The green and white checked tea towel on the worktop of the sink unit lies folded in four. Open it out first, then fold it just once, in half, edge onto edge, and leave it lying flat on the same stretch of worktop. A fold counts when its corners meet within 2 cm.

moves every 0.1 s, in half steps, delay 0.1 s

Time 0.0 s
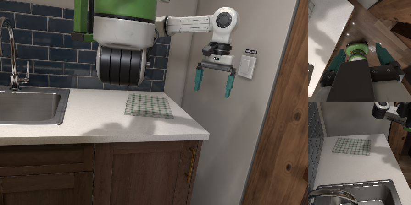C517 R553543439500600500587500451094e484499483

hold
Re504512503
Re509528506
Re515540507
R497500504e511542506
R480510531500508500500e469526505
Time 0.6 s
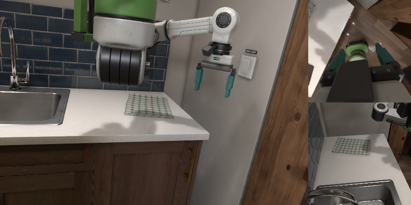C517 R553544439500600500587500451094e486504484

R461522564500518500500
R445528584500524500500
R445530586500526500500e415562498
R445528586502524500500
R446530588502524500500e433574488
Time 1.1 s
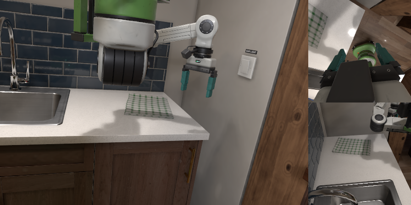C517 R541550457500600499577499436094e469515484

R444530588502524500500
R447530586500524500500
R445528586502524502500
R445530586502524502500
R445530586502524500500
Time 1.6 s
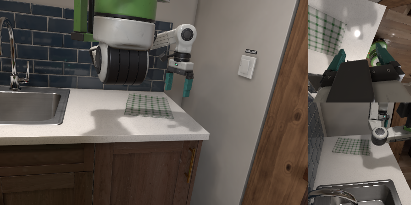C517 R527558480500600500561500421094e452528480

R447528586500524500500e449508479
R447530586500526500500e456488482
R446530588502526500500e460490483
R445528586502524500500e468500484
R447528586502524500500e478502488
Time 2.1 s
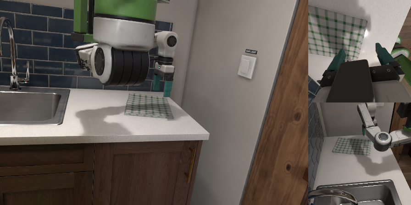C517 R512566503500600499542499409094e439529475

R447530586502524500500e489502494
R446528588502524500500e494500497
R447528586500524500500e500500500
R447528586502524500500e506500503
R449530587502524500500e511496506
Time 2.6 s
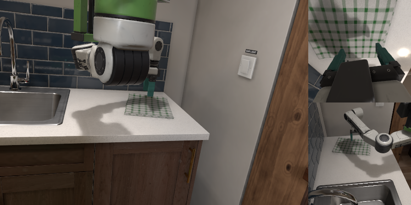C517 R498574526500600499521499402094e436530473

R451528583502524500500
R466518555502516500500
R488506522
hold
hold
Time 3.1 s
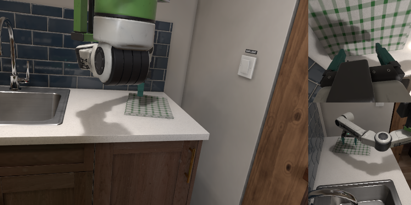C517 R489579540500600500507500400094e439529475

hold
hold
hold
R502498498
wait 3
R506528499500504500500
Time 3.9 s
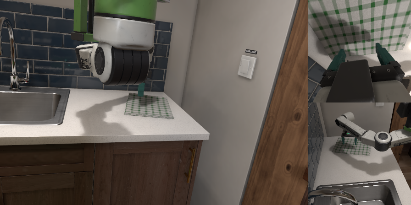C517 R490579540500600500508500400094e439529475

R512554500500506500500
R510560500
R504544499500502500500
R500526500
hold
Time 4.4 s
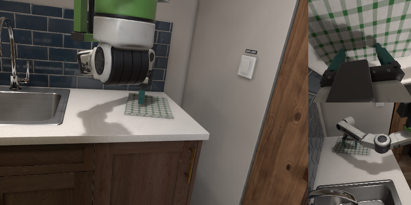C517 R491589540500600500505500400094e441535475

hold
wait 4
R498498500
hold
hold
hold
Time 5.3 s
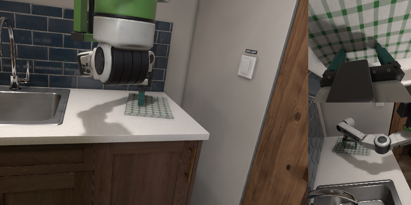C517 R491590540500600500504500400094e441536474

R500500500
R500504500
R500506498
R500508498
R500508500
R500508500
R500506500
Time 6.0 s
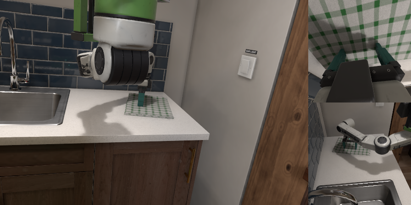C517 R491592540500600500505500400094e441537474

R500508500
hold
hold
R488506486500492500500
R464506463500478500500
R447506442500466500500
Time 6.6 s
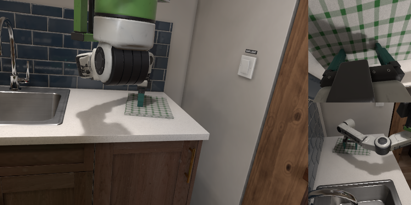C517 R490592538500600500509500400094e440537474

R444508436500462500500
R451508433500462500500
R455508431498462500500
R461508432500462500500
R467506433500462502500
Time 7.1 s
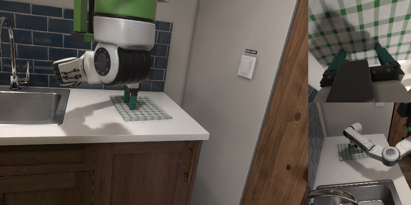C517 R477592522501600500541500409094e423544461

R475506433498462502500
R483508432498462500500
R491506436500462500500
R499506437500462502500
R507506438498462502500
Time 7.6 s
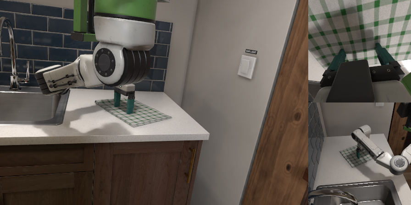C517 R472592505501600501570500428094e414550449

R514506440498462500500
R522506443500460500500
R532506445500462500500
R539506448498462500500
R547506453498462500500
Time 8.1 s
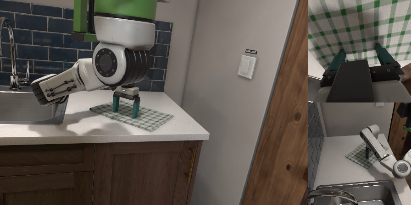C517 R477592491501600501590500456094e413558444

R554506457498462500500
R560506458498462500500
R568506461500462500500
R573506466500462500500
R578506471498462500500
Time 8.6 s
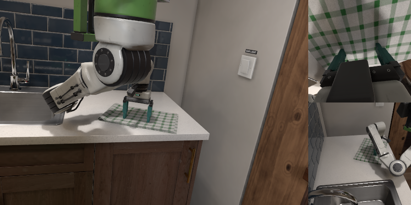C517 R492592480500600501599500489094e422566447

R581506475498462500500
R585504478500462500500
R588506483500462500500
R571506488500470498500
R538506492500484498500
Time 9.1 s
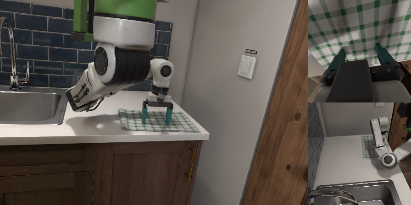C517 R513592475500600500597500523094e437567459

hold
R504506499
hold
Re495490505
R502504498
R502498498e498490500
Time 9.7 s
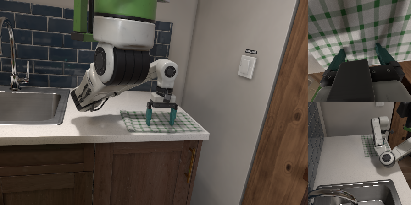C517 R515592475500600500596500527094e440566462

R502486500e501484496
R502470500e500470498
R500456500e502458502
R500446500e503454505
R500452500e502456502
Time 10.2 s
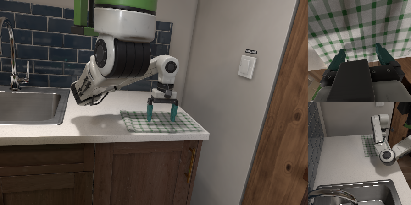C517 R516585475500600500596500527094e440557462

R500458498e502458500
R500460498e500460500
R500460500e500462500
R500460500e502462500
R500464500e500462498
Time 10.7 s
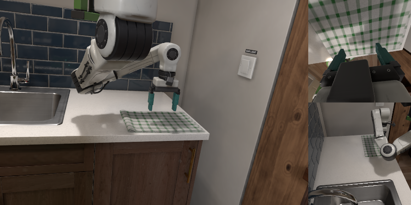C517 R515574475500600500596499527094e440547462

R500460498e500458500
R500460500e500460500
R500460500e500462500
R500462500e500462498
R500462500e500460498
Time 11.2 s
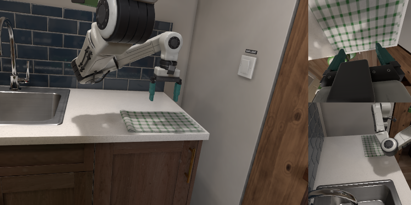C517 R516563475500600500596499527094e440536462

R500470500e499462496
R500482500e499474496
hold
hold
hold
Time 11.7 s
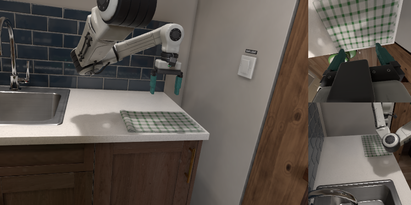C517 R516558475500600500596500527094e440531462

hold
hold
R534522512500500500488e516478523
R569548526500500500476e537452547
R586560533e553440558
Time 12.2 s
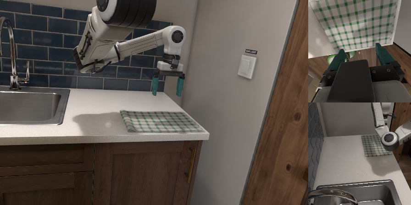C517 R520561476500600500596500527094e441529463

R585558535500500500463e562446553
R585558535e574474539
R587558535500500500460e581502524
R587560535e585514515
R582556532e581514510
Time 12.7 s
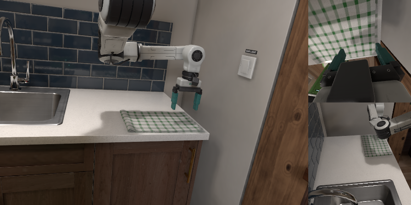C517 R543577486499600499596501527094e459520475

R552536519
R519512505500500498460
hold
R500500500
hold
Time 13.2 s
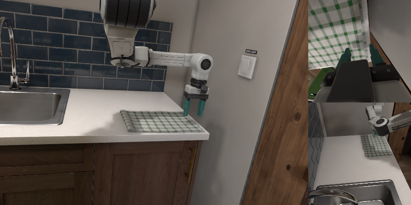C517 R551583489500600499596501527054e470522476

hold
hold
R498518500500500498500
R496536499503500494500
R494542497
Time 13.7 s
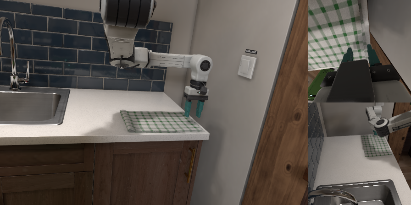C517 R551586489501600500596499527045e470523476

R496532497
R500518500
R500506500
hold
hold
R500500500
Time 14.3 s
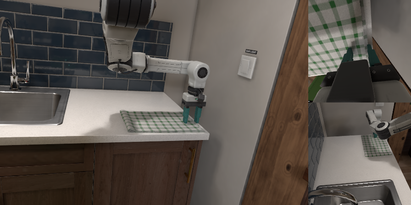C517 R551592489502600501596498527045e468527474

R500502500
R500504500
R500504500
R500506500
hold
R498504500500500500491
hold
R494504497500500498482
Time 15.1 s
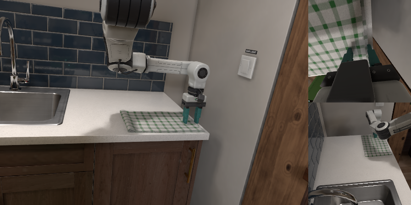C517 R551592489502600500596498527045e468528473

R490502496
R489504496500500500473
R490504496
R490504496500500500490
R490504496500500498490
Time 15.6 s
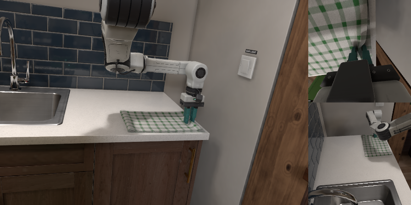C517 R548592488502600500596498527018e466528473

R489504496500500500491
R487504496500500500491
R490504498500500500491
R494504499
R498504500500500500495
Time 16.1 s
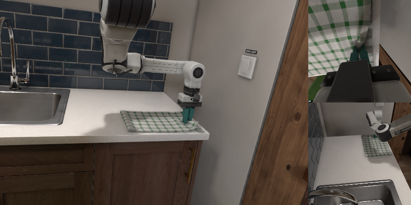C517 R546592488502600500596498527010e463528472

R498504500500500500495
R498504500500500500495
hold
hold
hold
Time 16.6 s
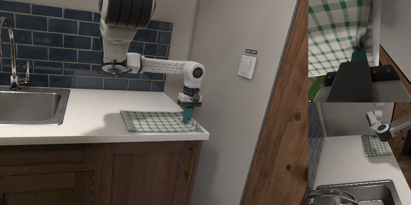C517 R546592488503600500596497527004e463528472

hold
R498504500500500500490
hold
hold
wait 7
R475468494499500504500
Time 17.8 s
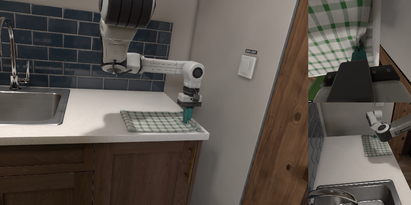C517 R546592488503600500596497527004e463529472

R450432485499500506500
R436414483e440460504
R434416483
R430418482
R428420480
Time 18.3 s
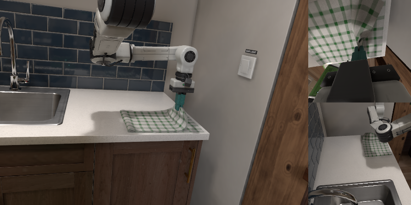C517 R532575484501600500596499527003e452522472

R428420480e434442493
R428420482e432422494
R424424481e428430484
R419432478e425424473
R413442475e420432460
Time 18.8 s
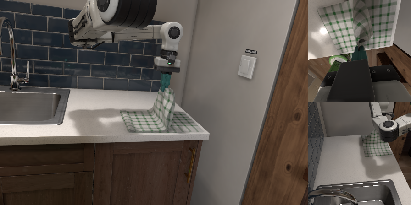C517 R513555479500600500596499527003e434508469

R409450474
R405456474498500502500
R405456474e421488426
R405462474e423474418
R403470473e423454408
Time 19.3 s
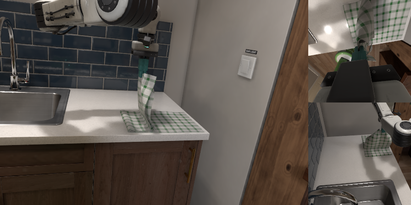C517 R489542472500600500596500527003e412497454

R403488475e426456398
R403508473e436484390
R403524473e447508385
R403532473e457518383
R403536475e465516382
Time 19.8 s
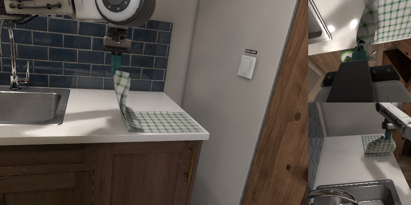C517 R463543465500600500596500527003e394491426

R405538474
R409546474
R415554477
R421564478
R424570479
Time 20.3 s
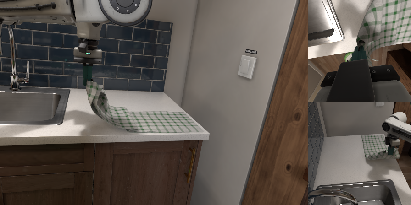C517 R437558458500600500596500527003e388499392

R426574479e506524428
R428572482
R434568483
R442564484
R452558486
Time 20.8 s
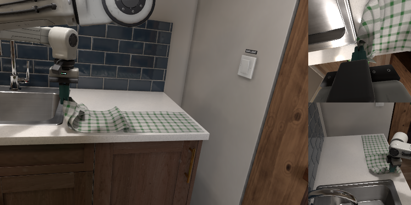C517 R421575454500600499596500527003e390504379

R461552489
R467550490
R471546493
R481530495
hold
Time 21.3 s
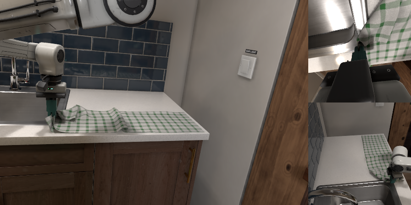C517 R411589451500600500596500527003e393511373

hold
R500498500
hold
hold
hold
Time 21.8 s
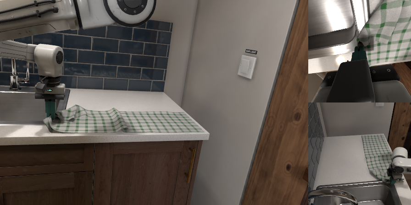C517 R411589451499600500596501527003e393511373

hold
hold
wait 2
R498500500
R485500495
R473500491500500500526
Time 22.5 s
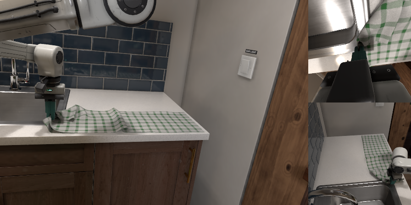C517 R410589451500600500596501527003e393511373

R479498494
hold
hold
R500500498
hold
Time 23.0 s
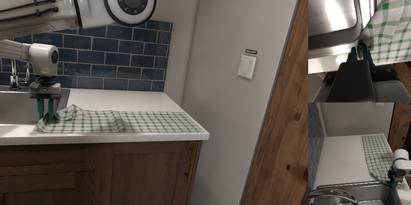C517 R407588450499600500596501527027e393510371

R496500497
R479498492
R462494485
R464482486e499480484
R481466493e496474489
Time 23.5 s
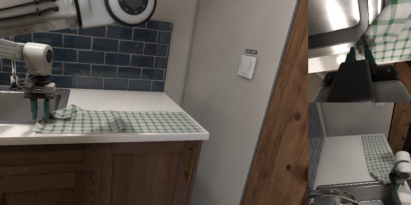C517 R402588448500600500596501527029e393509369

R515446505500502500500e492470501
R551436513500506500506e489470514
R583448514500514500500e487474526
R602468511500522500510
R610480511500528500500
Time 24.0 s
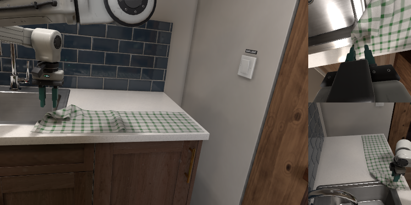C517 R413575450499600500598501520029e391502371

R612484511498528500514
R612484511498528498500
R612484511500528498504
R612484511500530498500
R614484511500530500505
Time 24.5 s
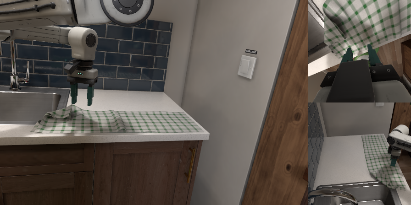C517 R442571453500600500600500494047e389504387

R612484511500528500500
R612486509500528500500e525514628
R612490511498530500500e537516636
R611496513498532500500e552520637
R611510517500536498500e565526629
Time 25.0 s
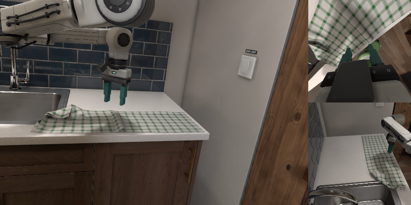C517 R475567456499600499593501464052e398509427

R608520519500540498503
R608526521500542498500
R608526521500540500500
R608526521500540500500
R608526521500540498500
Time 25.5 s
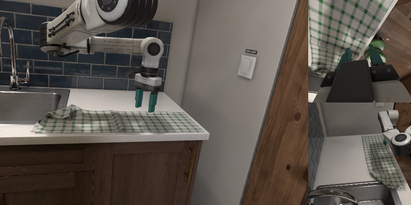C517 R500573461499600499577500436055e416515452

R608526521500542498500
R608524519500542498500
R608524519502540498500e610502557
R608526521502540498500
R608526523500542500500
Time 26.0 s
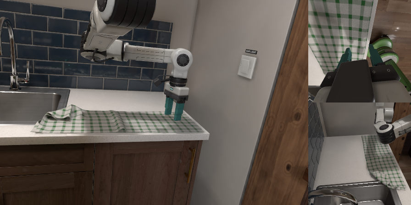C517 R529580466499600500548500412055e444518471

R602524520500538500500
R565514513500524498500
hold
R500498502
hold
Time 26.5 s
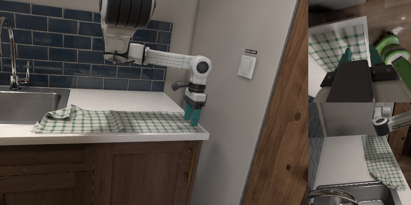C517 R546584470499600499527499404055e464519477

hold
R501520504498500500500
R505540505496500499500
R506544503
R504534503
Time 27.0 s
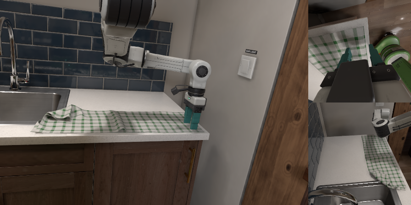C517 R547589470500600498527498404055e464521476

R500520502
hold
hold
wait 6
R500504500498500500489
R498502502
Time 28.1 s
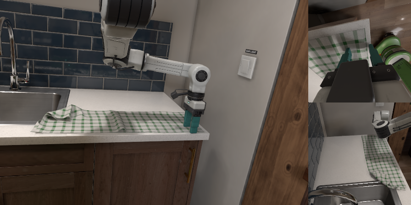C517 R547593470500600498527498404055e465524475

R497502504500500500478
R497502508
R496502510498500500474
R496502511
R496502511498500500490
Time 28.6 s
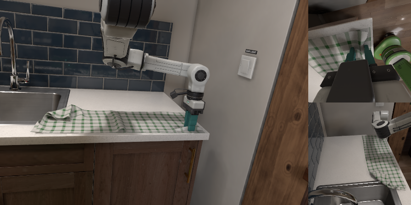C517 R546593472500600498527498404025e464523475

R496502511500500500490
R496504513500500500490
R496502511500500500494
R496502511500500500495
R496504510
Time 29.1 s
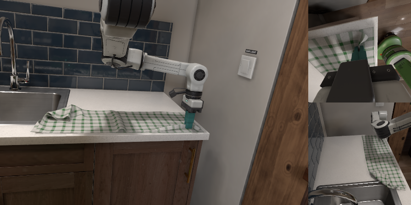C517 R546593475500600498527498404003e463523475

hold
R499502504
hold
hold
hold
R491470527502500500500
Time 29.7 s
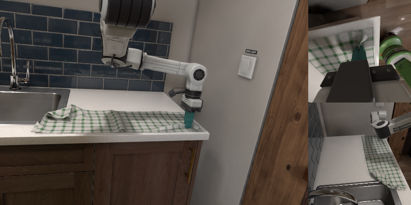C517 R545593476501600498527498404003e463523475

R484436556504500503500
R480418572
R480420570
R479426574e485448514
R479430577e488450512
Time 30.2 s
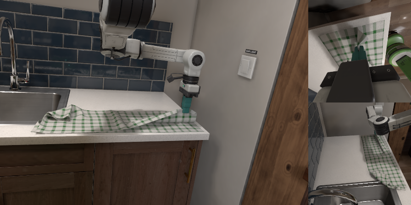C517 R541578489499600499527500404003e460514478

R478440583e494456511
R477450589e500460510
R476458593
R474464595
R472484595
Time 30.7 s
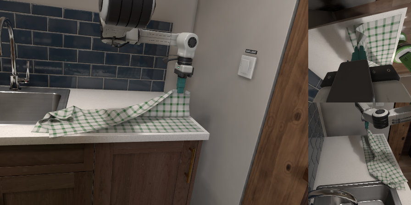C517 R535562514499600499527499404003e460501481

R473500597
R473518597
R473530597504500499500
R474544593508500499500
R475554589513500498500
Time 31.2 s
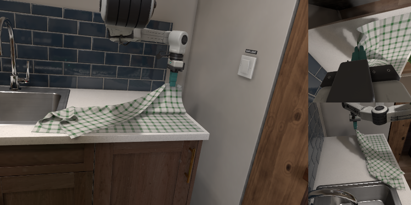C517 R528564537500600499527499404003e467501483

R478564583519500495500
R478570579525500494500
R480570570527500495500
R483566562527500495500
R487560551527500495500e501528492
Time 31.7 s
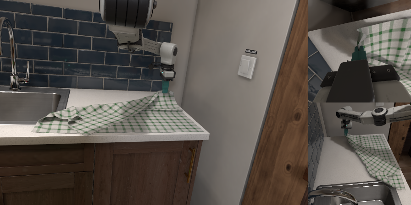C517 R522580559504599515527513405003e475508482

R492552537527500495500
R494530521
hold
hold
R500500500502500500500
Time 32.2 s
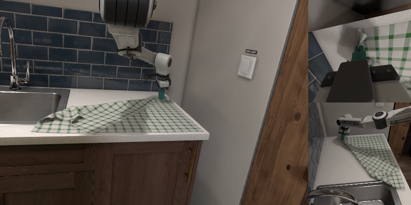C517 R520590567507595531528528408003e475513480

hold
hold
R500500498
R500500498500500500527
hold
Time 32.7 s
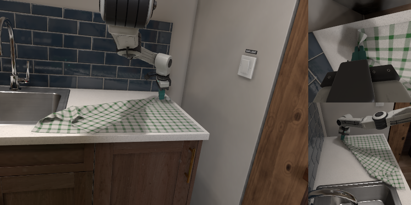C517 R520591567507595531528528408003e475513480

hold
hold
hold
hold
R499498504
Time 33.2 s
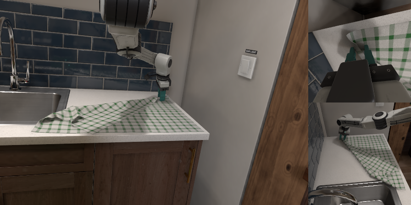C517 R520591567507595531528528408030e475513480

R494498523
R489494541
R490484537
R494472523
R498460500
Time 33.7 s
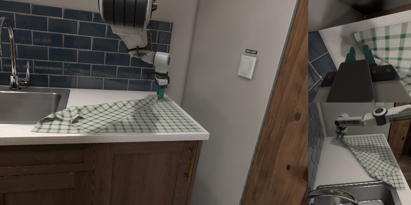C517 R518589574507595531528528408030e485511481

R500454478
R498452463498498500510
R487456443489498502500
R469462420479500505520e418478494
R453468405473500505500e415478489
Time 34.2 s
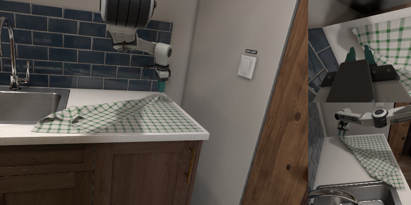C517 R516577565506596527528525407030e470507482

R449470396470500507528
R449472394468500507500
R447474394468500507500
R447486396477500504500e425494473
R449500398487500502500
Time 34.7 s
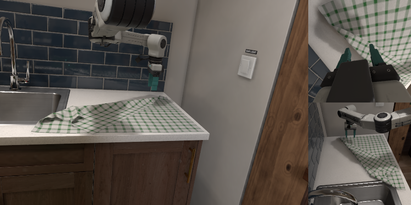C517 R503570539500600503527503404058e449504477

R446510399
R446514399
R446516399e417518439
R448516400e423512438
R448516400e428510435
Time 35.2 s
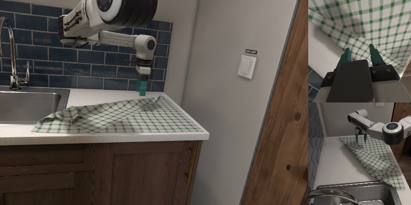C517 R489573513500600501527501404058e426507464

R448516400498498500500e431510429
R449514398
R449514398
R448516400
R448516400
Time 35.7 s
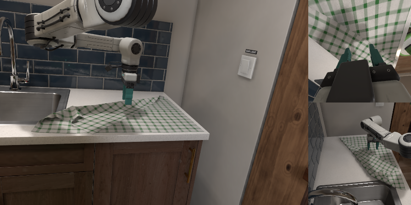C517 R476577487500600500528500404058e408509445

R448516400e451498408
R448516402e453490405
R448514402
R448514402
R448514402
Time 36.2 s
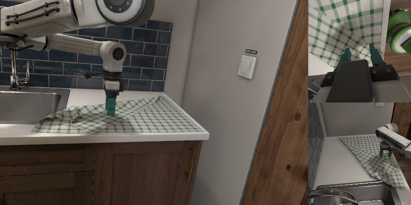C517 R462581461500600500528500404058e395509419

R450514402
R464510427498498500500
R481504466
hold
R500500500
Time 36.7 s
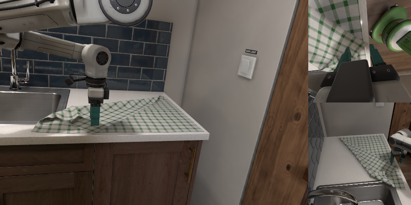C517 R453583444500600500529500404058e390505395

hold
R500504498
R497522495498502500500
R495540491496504499500
R495542493
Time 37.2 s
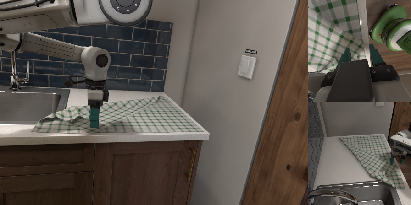C517 R452588443500600498527498404058e390506395

R499534496
R498518498
hold
R500500500
hold
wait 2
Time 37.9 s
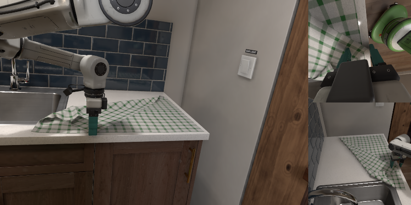C517 R452593443500600498527498404058e391509394

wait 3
R500502500
hold
hold
R500504500
hold
hold
R500502500500500500488
R500502502
R499502506498500500477
R498502510
R498502512500500500470
R498504512
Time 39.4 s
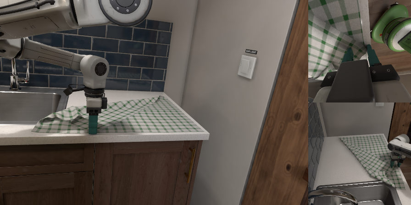C517 R452593444500600498527498404040e391509395

R496504511498500500490
R496502510498500500490
R496504511500500500490
R496504513500500500490
R496504513500500500490
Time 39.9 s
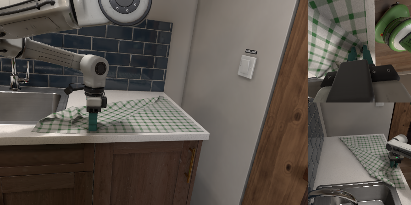C517 R451593447500600498527498404018e391509397

R498504510500500500493
R499504506500500500494
R499504504500500500494
hold
hold
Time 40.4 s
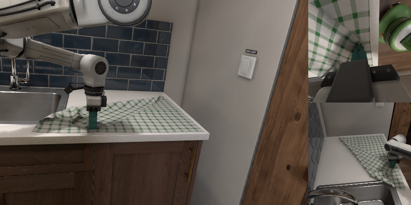C517 R450593449500600498527498404005e391509398

R482470521502494500495
R462436544502488500500
R452422557502484500500
R451424559500484500500
R449426560500482500500
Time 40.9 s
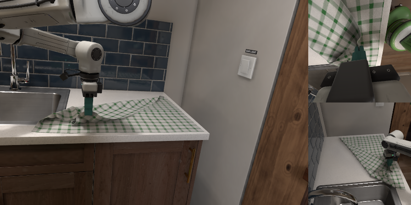C517 R443580458500600500535500406002e389502399

R447430562500482500500
R444438565500482502500
R443446569502482502500
R439454573502480500500
R437460574500478500500
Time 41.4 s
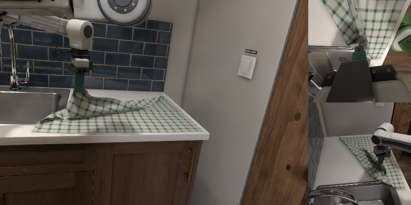C517 R428564475500600500550500413002e388492404

R434468576500478500500e507480544
R436478578502478502500
R434496578502478502500
R434514578502478500500
R434526578502478500500e518514558
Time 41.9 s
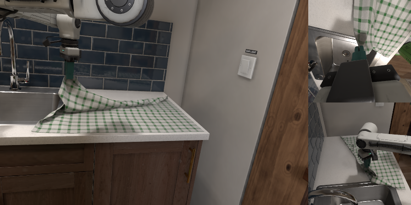C517 R411559496500600499566499425002e390489415

R434532578502478502500
R437542574502480502500
R441552569500480502500
R444560567500482502500
R446566564502482502500
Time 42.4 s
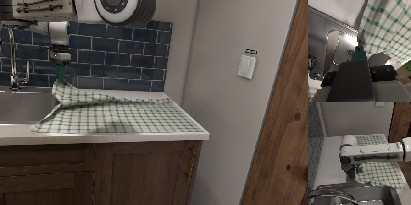C517 R393571517501600499580499440002e400498437

R452566557507484505500
R457562549511486508500
R463558540516488511500
R472552532518492513500
R483532517514496511500
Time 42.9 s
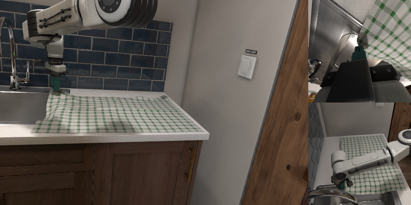C517 R383585529495600507586507450002e409506448

hold
hold
R500500500
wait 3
R500500500500500500528
hold
hold
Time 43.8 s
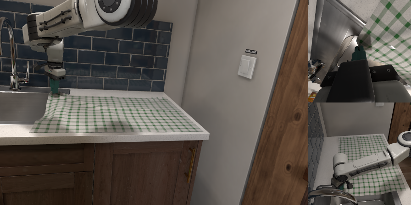C517 R382588530492599511586512451002e409508447

hold
hold
hold
hold
hold
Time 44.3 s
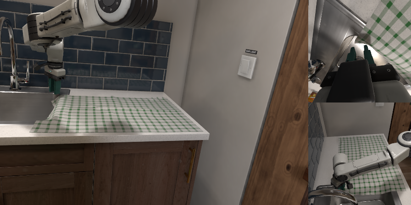C517 R382588530492599511586513451030e409508447

R493492503
R482482511
R485460506500498500500e498472510
R504436489
R518434454496490497509
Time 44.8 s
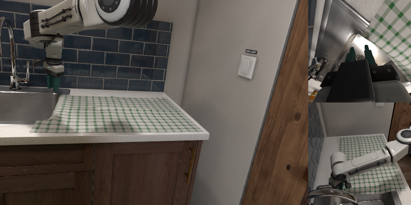C517 R379582531492599511587513452030e410506449

R532458422493480495500
R536480399489474492516
R537490389490472490500e451486406
R537494389490472488521e459488406
R535496388491472490500e466492405
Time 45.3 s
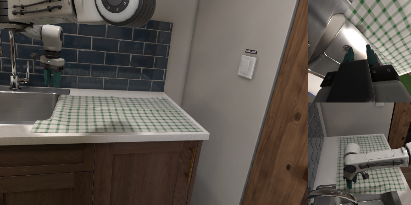C517 R388573509496600504595505469044e396498428

R533504388493472493500e472500402
R531514388497474495500e478506401
R529518389498474498500e485508400
R527520389498474498500e491508401
R527522389498474498500e497508402
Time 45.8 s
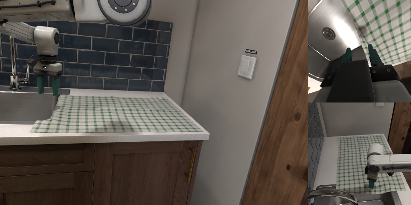C517 R396576480499600500600501493052e389498403

R527520389498474498500
R527520389500474500500
R527520391500474500500
R529520391500476498500
R527520391498476498500e525500399
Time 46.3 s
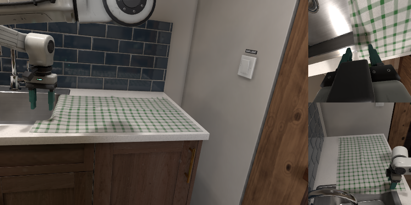C517 R403581451499600500599501516052e390500375

R520514416498480500500
R511506459
R504502490
hold
hold
R498520500500500498500
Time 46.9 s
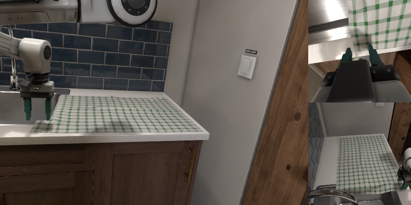C517 R406584437499600500596501527052e394500360

R496542499
R496546497
R498536500
R500520500
hold
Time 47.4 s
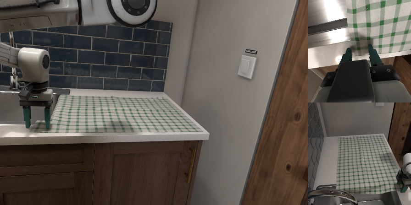C517 R405592437500600500596500527052e395505360

hold
R500500500
hold
hold
R500502500
hold
R500504500
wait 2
R502502500500500500490
R504502501
R506502501500500500480
R510502502
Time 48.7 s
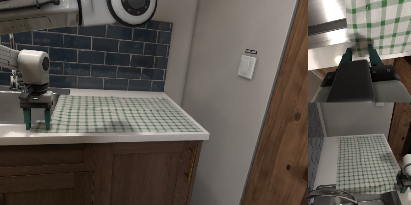C517 R406593437501600500596499527051e395506360

R510502504500500502490
R511504504500500502490
R513504504500500500490
R514504502500500500490
R514504502500500500490
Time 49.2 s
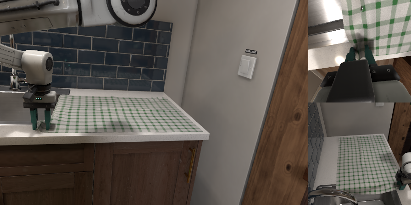C517 R409593438501600500596499527027e395507361

R512504502500500502490
R510504502500500502490
R508504501500500500490
R504504501500500500490
R502504500500500500491
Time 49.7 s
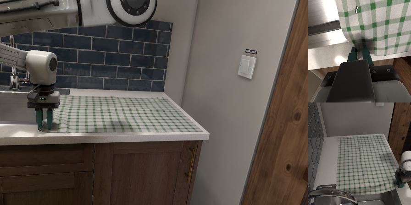C517 R411593439501600500596499527018e395507362

R498504500500500500494
R500504500500500500495
hold
hold
hold
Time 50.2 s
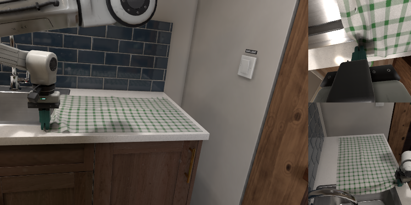C517 R411593439501600500596499527003e395508362

hold
hold
hold
hold
hold
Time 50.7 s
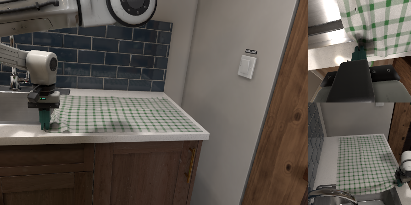C517 R411593439501600500596499527003e395507362

hold
hold
hold
hold
hold
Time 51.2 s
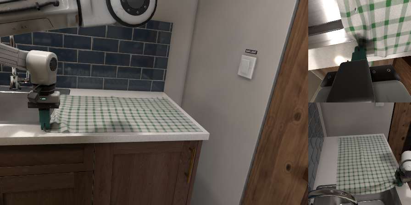C517 R411593439501600500596499527003e395507362

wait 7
Re507516493
Re517538483
Re526554480
Re530560481
Re531560483
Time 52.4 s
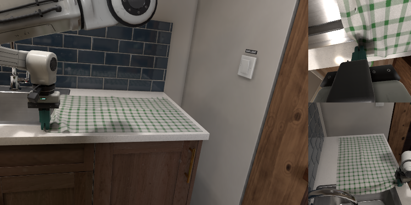C517 R411593439501600500596499527003e398514360

R508490503e524546492
R524456516500500502500e502516511
R538422529
R545410534
R548412537
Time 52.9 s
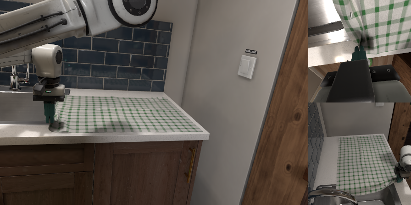C517 R415584442500600500596500527003e401521361

R552416537
R554418538e469464576
R556418540e467454584
R556418540e475458589
R556420540e482464592
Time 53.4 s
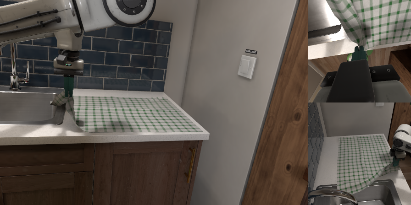C517 R431560453500600500596500527003e391511383

R558422538e488462595
R562426539500500500500
R569432538
R576442540
R583448539
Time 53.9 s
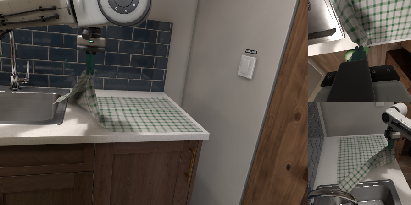C517 R445542462499600500596501527003e390502405

R585452539
R587454537e536460612
R587456537e543456607
R588464533
R591482528e564506600
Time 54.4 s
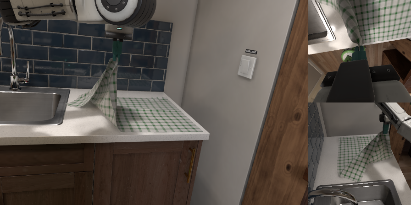C517 R467529472499600500596501527003e398492435

R594504522e569528593
R595526514
R594538508
R596544508
R596546508e573502561
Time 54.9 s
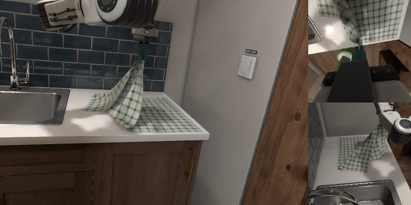C517 R492531478499600499596501527003e416496458

R594548506e568494554
R588552505e569496548
R581562500e566506540
R574570496e562520531
R570574494e565536525
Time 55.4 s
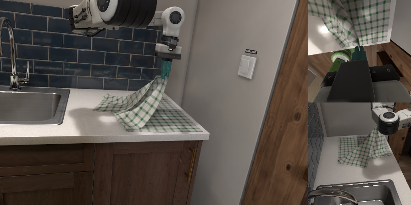C517 R516545479499600499596501527003e435497472

R570578492e563544521
R568578491e564544517
R566578491e563544513
R564576493e561544509
R560570492e558540504
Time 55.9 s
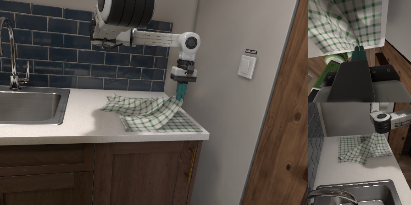C517 R534566477499600499596501527003e452507478

R550564492e547548496
R539558495e538546492
R531554495
R529550495
R529550495
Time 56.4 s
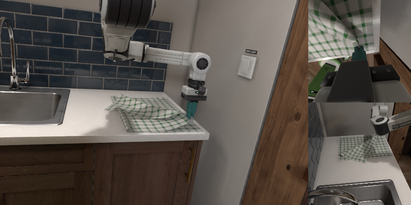C517 R547583476499600499596501527003e465518477

R525542494
R514522498
R504506499
hold
hold
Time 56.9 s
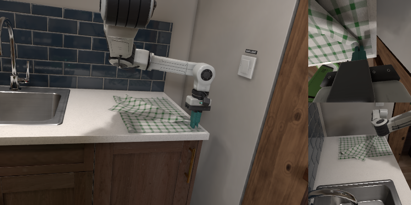C517 R552592475499600500596501527003e470523476

hold
R500498500500500500527
hold
hold
hold
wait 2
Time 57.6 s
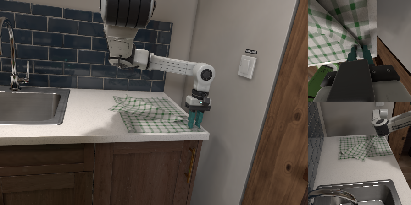C517 R552591475499600500596501527028e470523476

R502500500
R516500511
R532498524
R540492529
R534484528e535482510
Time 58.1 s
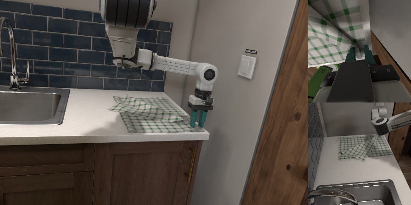C517 R556591478499600499596501527030e473523476

R513460520e510472512
R486434512500500498503e482466513
R452432510500498498500e448468509
R427448514500496500507
R409468519500492500500
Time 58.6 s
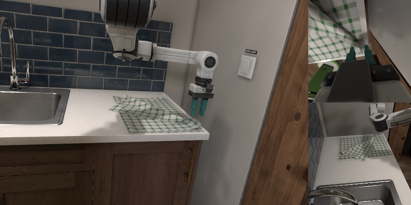C517 R553579483500600500596500528030e472516479

R399480521500492500510
R395486523500492500500e402486477
R395486523500492500504e405484472
R397486523500492500500e408486466
R397490523500492502500e411486462
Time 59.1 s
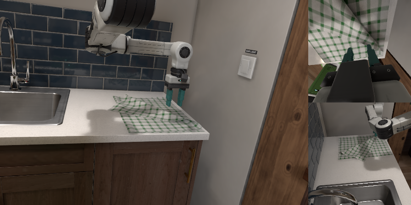C517 R526574488501600500594499535044e447513474

R396500525500494502500e418490458
R396510525500496500500e421494452
R396516525500496500500
R396518525500494500500
R398518525
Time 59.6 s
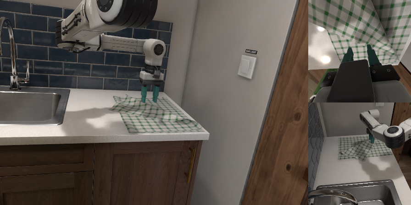C517 R496576496501600500592499540044e422511459

R398518525500496502500e448496450
R398518527500494502500e453492453
R396518527500494500500e457494454
R396518527500496500500e461496455
R400518525500496500500e468498460
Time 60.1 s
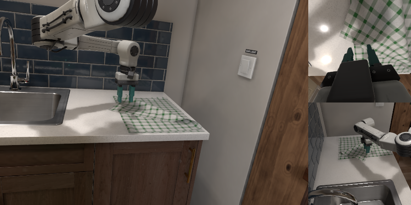C517 R471580502501600500590499543044e411510449

R434512515
R475504506
hold
hold
hold
R496524499500498500503
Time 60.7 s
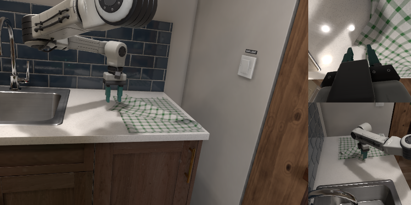C517 R460582505501600500589499545044e407510443

R492546501502496498500
R492552501
R496540499
R498522500
hold
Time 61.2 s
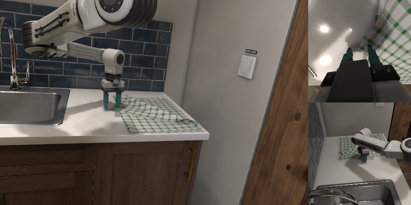C517 R459592505501600501589498546047e408516441

R500500500
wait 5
R500502500
hold
R500502500
R500504500
hold
R500504500500500500490
R502504500
R504504501500498502481
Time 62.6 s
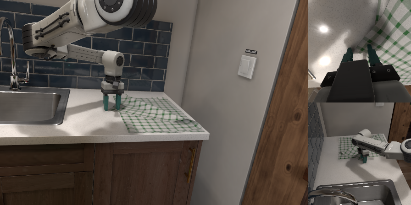C517 R459593505502600501589498546047e408517441

R508502503
R510504504498500502476
R510504504
R510504504500500500490
R509504506500500500490
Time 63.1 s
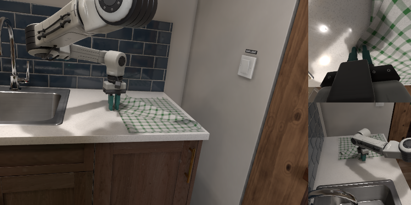C517 R461593506502600501588498547016e409517443

R509504506500500500492
R510504504
R508504503500500502495
hold
R504504501
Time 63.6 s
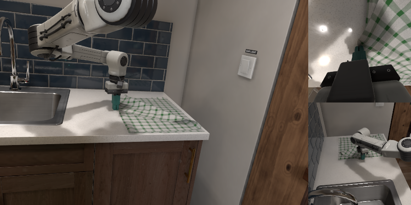C517 R463593507502600501588498547002e411517444

hold
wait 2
R523472510500496500500
R545438520500492502500
R557420524500490502500
R558420526500488502500e530458552
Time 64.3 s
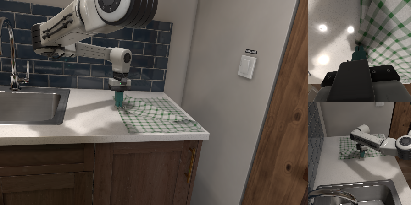C517 R468587509501600501587499549002e413515448

R558424528500486500500e534458552
R562426531500488500500
R563434535500486500500
R566440542500484500500
R569448548500484500500
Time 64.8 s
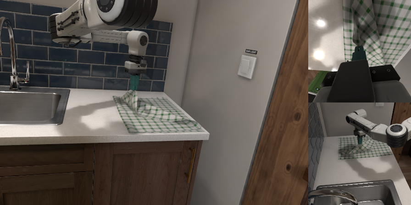C517 R483567517500600500581500559002e422505462

R572456553500484500500e570470553
R571468557500482500500e575474549
R566482562500482500500e580482544
R561504567502482498500e584492541
R559520571502482498500
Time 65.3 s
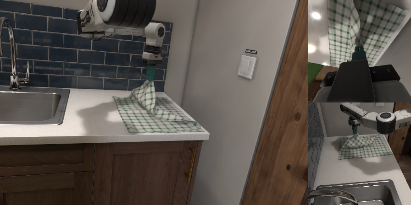C517 R503557533500600499569501572002e446498477

R555536572502482500500
R550544574504484501500
R544554573515486496500
R539564570524486492500
R533570569530486491500
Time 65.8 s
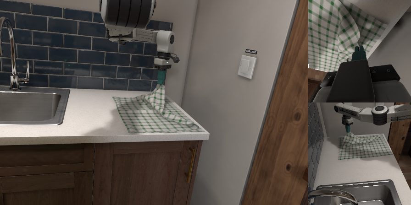C517 R517568552502600505558495581002e469503482

R531570566530486491500
R527566557530490491500
R520562548530492493500
R516554539530494491500
R513548531528494491500e495528491
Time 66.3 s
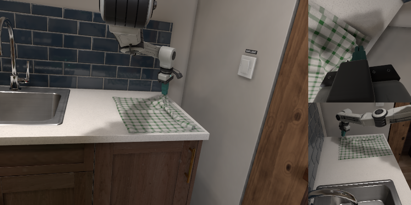C517 R524584566507596527549473583002e477510481

R505530517
R501510508509500497500
hold
R498500500
hold
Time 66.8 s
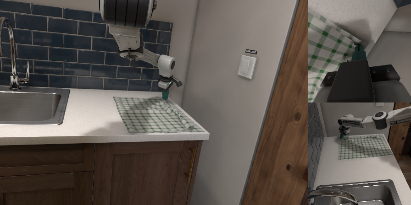C517 R526590570510591540545460580002e477514480

hold
hold
hold
hold
hold
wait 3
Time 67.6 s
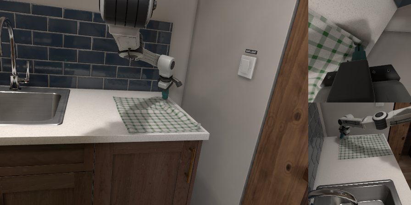C517 R526590570510591540545460580002e476514480

hold
R500500500500500500528
hold
hold
hold
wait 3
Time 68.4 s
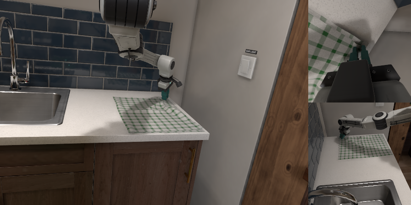C517 R526590570510591540545460580018e477514480

hold
hold
R505500509
R513498529
R519490534
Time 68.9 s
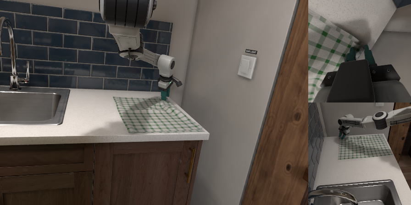C517 R526590571511591540545460580030e478514480

R514478523
R503462507
R492450488
R485448471498502502500
R480456452486518508500
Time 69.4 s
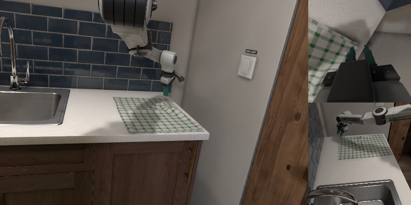C517 R528583575510591540545460580030e482510481

R477468435475536514500
R472478426466546519500
R472482424464548520500e484478501
R472482424464550520500e493476505
R470482426466548519500e491484503
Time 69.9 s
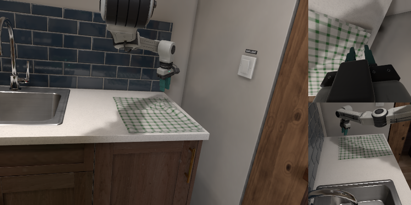C517 R522575559507598517571483568030e470506482

R480488450476532512500e500490502
hold
R499500496
hold
hold
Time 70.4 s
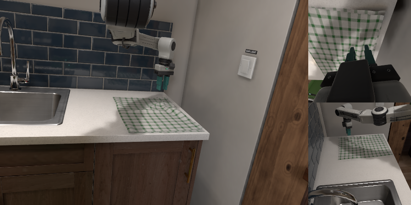C517 R517573549500600500586500551030e469503482

R521504459500528500500
R542508418500558500504
R552512399500570500500e459514489
R551512401500570500505e475508494
R551512401500570500500
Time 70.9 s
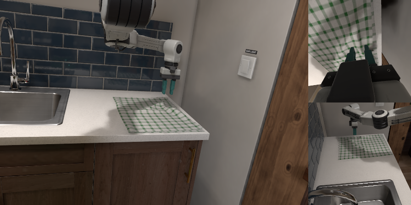C517 R526575533500600500599500515032e463506481

R551510401500570500500
R551510401498570500500
R551512401498570500504e508508499
R551512401500568500500e518502503
R551510401500568500500e524502504
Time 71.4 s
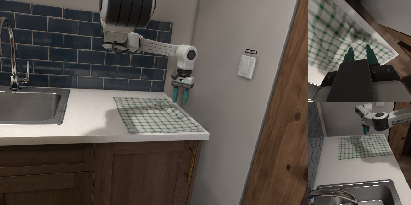C517 R539578507501600500588500453039e461508480

R551510401500570502500e532502505
R551512401500570500503e540506505
R551512401498568500500e544502505
R546510408498564500500
R530506442500540500500
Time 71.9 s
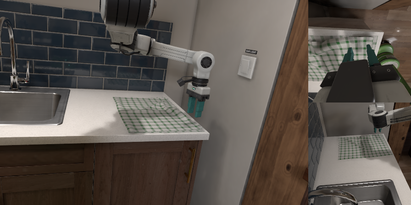C517 R553581481500600500544500410042e470509481

R512502478500514500500
hold
hold
R500526498496500499500
R501552494494500499500
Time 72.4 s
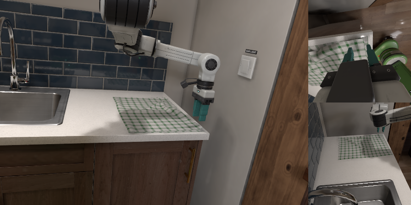C517 R556582476501600500532500405042e474509481

R501558494
R501544496
R500524498
hold
hold
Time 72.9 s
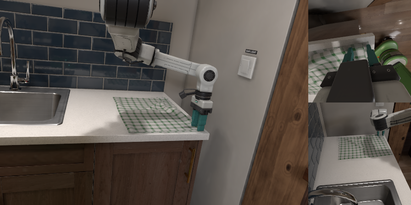C517 R556592475501600498532498405042e475516479

hold
R500502500
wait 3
R500504500
hold
R500502500498500500492
R500502502
R497502506498500500483
R497502508
R497502508500500500481
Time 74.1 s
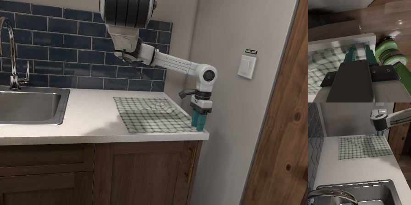C517 R555592476501600498532497405031e474516479

R497502508
R497502508498500500491
R496502510498500500492
R497504508
R496504510500500500495
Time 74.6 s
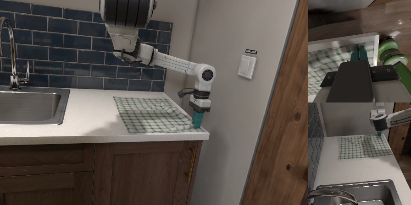C517 R555593479501600497532497405007e473516479

R496502510
hold
R498504502
hold
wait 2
R500486498
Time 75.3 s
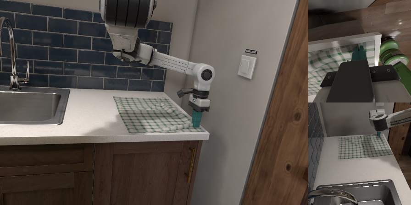C517 R554593480502600497532497405003e473516479

R501470494
R504468489
R505480485
R507496483
R507510485
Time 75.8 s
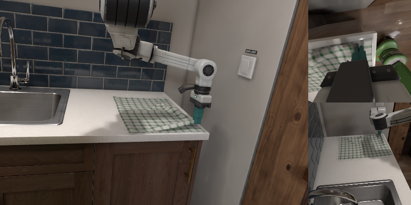C517 R555587477501600497532497405003e473514480

R504520490
R501522496
R500514500
hold
hold
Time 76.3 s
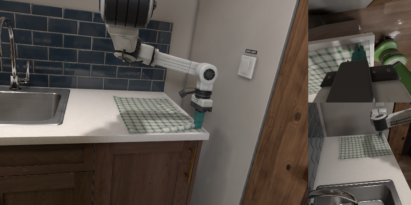C517 R556592476501600497532497405003e474517479

hold
hold
R500500500500500500527
hold
hold
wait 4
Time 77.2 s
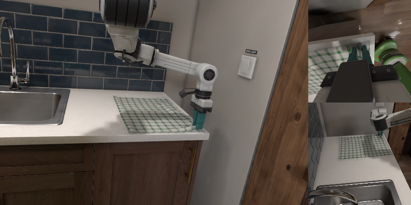C517 R556592476501600497532497405023e474517479

hold
R504498489
R509496469
R512484466e511492504
R505466481e507480507
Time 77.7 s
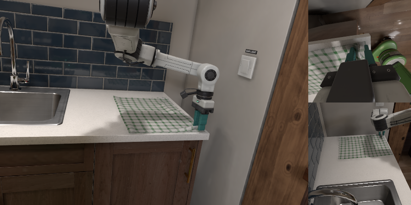C517 R557591472501600497532497405030e475517479

R498442500500500500510e496466511
R489420514
R485406516502500500537
R483400505
R481398495504500501540e484440511
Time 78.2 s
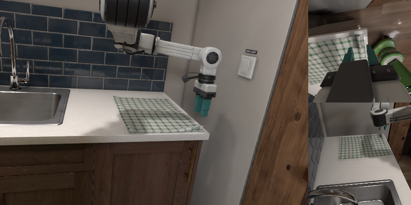C517 R555572473501600498532498405046e473508482

R479398492504500503540e484436511
R485420493502500502534e493454507
R493462495e495478503
Re502494500
hold
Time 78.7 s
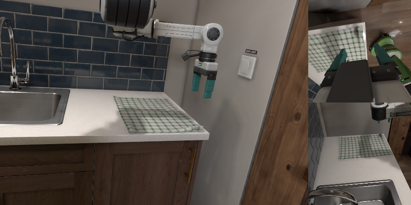C517 R552554471500600500532500405091e470496484

R500500500
R500502502500500500460
R501516506500500500460
R504534513500502500460
R506542515
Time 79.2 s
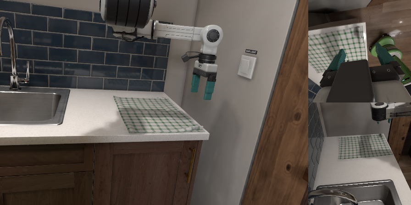C517 R552558473500600500532500405086e470498483

R505542517498502500460
R504542515498502500460
R503542517500502498460
R505542517500502498460
R503542517498502500460e505516497
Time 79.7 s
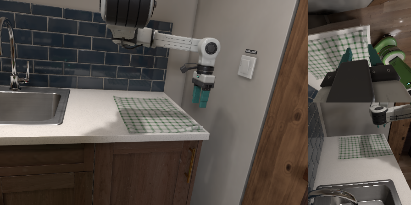C517 R553568477501600499530499405046e470503482

R504542515498502500460
R506542515500502500467
R506544515500502500500
R505542517500502498500
R504540515500502498500
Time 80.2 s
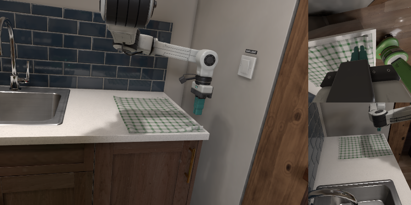C517 R554580481501600498528497404000e472510481

R502538511500502500500
R501538504
R500534502
R500532500e503512496
R500532498e505510497
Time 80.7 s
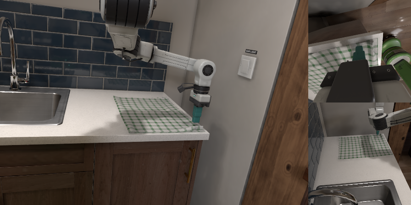C517 R555589483501600497527497404000e473515480

R500520500
hold
R500502500
hold
hold
R500502500
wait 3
R500504500500500500513
R500502500
hold
hold
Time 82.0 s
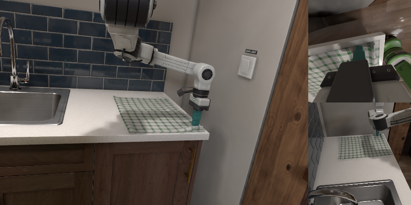C517 R555593483501600498527498404000e474516479

hold
hold
hold
hold
R500502498500500500513
R501502492
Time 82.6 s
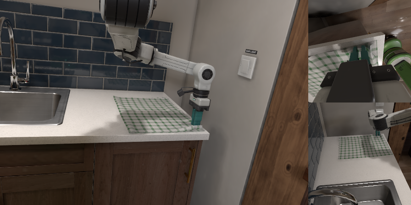C517 R555593483501600498527497404012e474516479

R502504486500500500518
R503504482
R503504482498500500519
R505504485
R505504485500500500518
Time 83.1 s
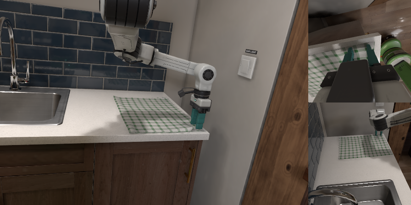C517 R556592479501600497527497404050e474516479

R503504484
R503504484
R503504484
R505504485
hold
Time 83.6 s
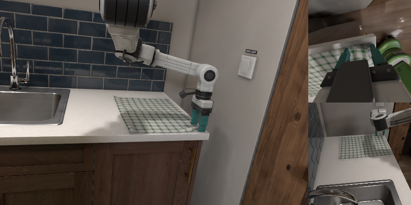C517 R557592476501600499527498404064e475517479

hold
hold
R499488496496500501500
R499466496
R500434498
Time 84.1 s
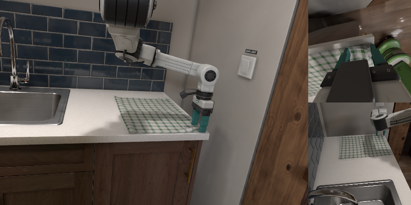C517 R557591475500600497527497404064e475516479

R498410500498500500515
R489398494500500500500e485444516
R479396490502500500530e481438515
R474398487504500503500e480440513
R476406486e480448509
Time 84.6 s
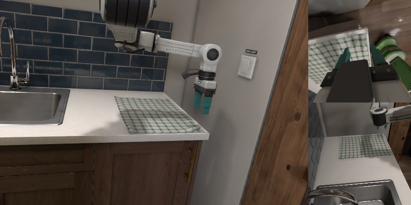C517 R555569474501600498527497404069e472505482

R485440491
R494478497500500500500
hold
hold
hold
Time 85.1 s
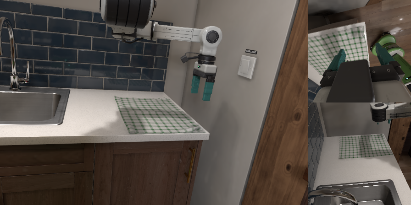C517 R551556472500600499527499404094e469498483

R496514497500476500460
R493530495500450500460
R491538492500440502460
R491536492500438502500e491526494
R491536494500438500460
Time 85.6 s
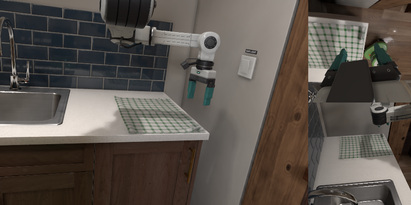C517 R550562471500600498558499418081e468503482

R491536494502440500460
R491536492500440500460
R491536492500440500460
R491536494500438500460e492532488
R491536492500438502460
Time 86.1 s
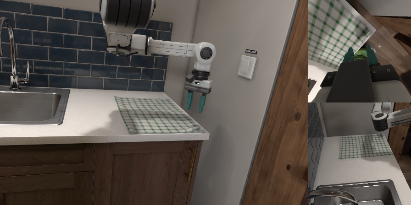C517 R548572470500600499592499461036e466512480

R491536492500440502500
R491536492500440500500
R491536494500438500500
R491534494500442500500e491532482
R495522495502464500500
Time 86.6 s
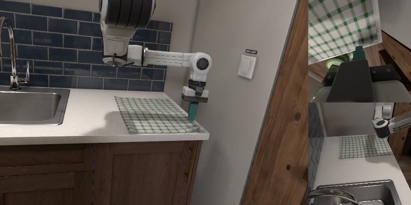C517 R545582468500600498599500517000e463522476

hold
hold
hold
R503508492501500496500
R506518487501500494500
R504526489
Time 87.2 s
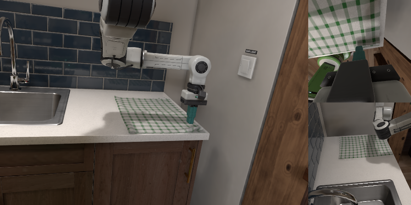C517 R545584467501600500596499527000e462524474

R501528496500500498500
R500530500
R500528498
R500518498
hold
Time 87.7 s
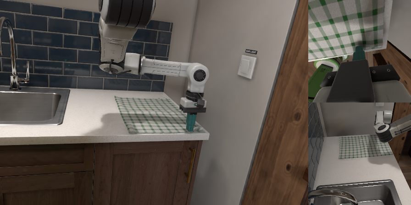C517 R546592466503600500596497527000e462529471

hold
hold
hold
R500502500
hold
hold
R500502500500500500513
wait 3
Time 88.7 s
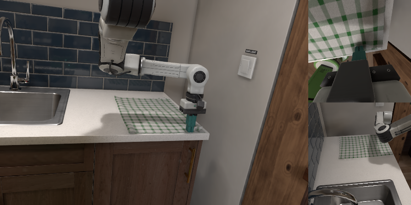C517 R546593466503600500596497527006e462529471

hold
hold
R502502500500500500514
R508502501
R512502502500500500518
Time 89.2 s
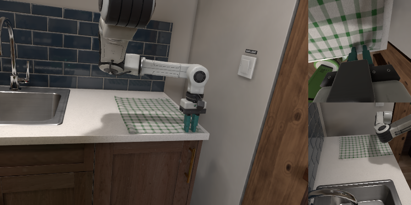C517 R546592466503600500596497527025e462529471

R513502504
R513504504500500500518
R516504503
R516504503500500500517
R515504505
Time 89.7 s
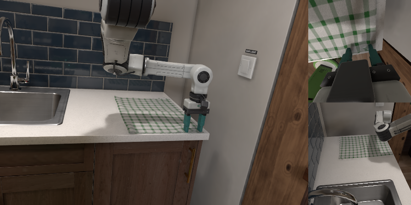C517 R550592467503600500596497527056e465529472

R514504502
R516504503
R515502505
hold
R504504501
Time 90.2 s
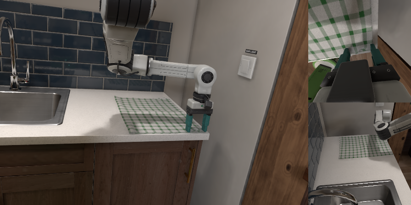C517 R553592468502600500596498527064e469529473

hold
hold
R502490500
R502470500503500496500
R500440500
R498414502e497460520
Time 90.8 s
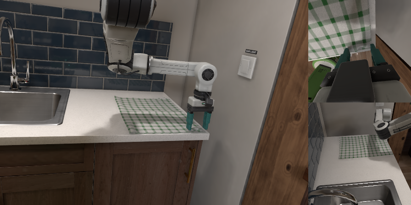C517 R554588468503600501596497527064e469528473

R490404510500500502500e498448524
R482410519499502506500e498450522
R485444516e498468514
R495480505498500502500
hold
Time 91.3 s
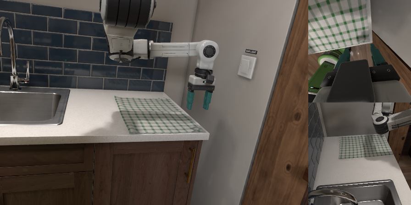C517 R551569471501600501596499526064e468518478

hold
R501468496500500500510
R502436490500500500520e510464514
R502420488e510432522
R502420488500500502530e510428522
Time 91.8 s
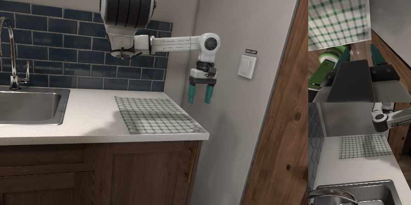C517 R551558469501600500596499527072e469510481

R502420488e511430518
R502428488500500500500e506428515
R501454492e500444510
Re499476504
R500498500
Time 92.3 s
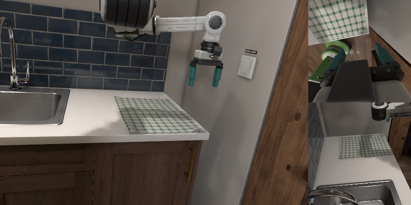C517 R551544467501600500596499527094e471496484

hold
hold
hold
hold
hold
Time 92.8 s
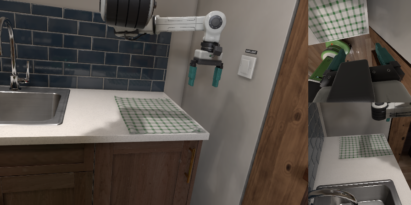C517 R551544467501600500596499527094e471496484

hold
hold
hold
hold
hold
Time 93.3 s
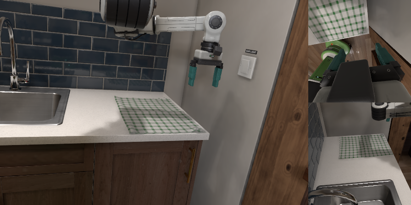C517 R551544467501600500596499527094e471496484

done
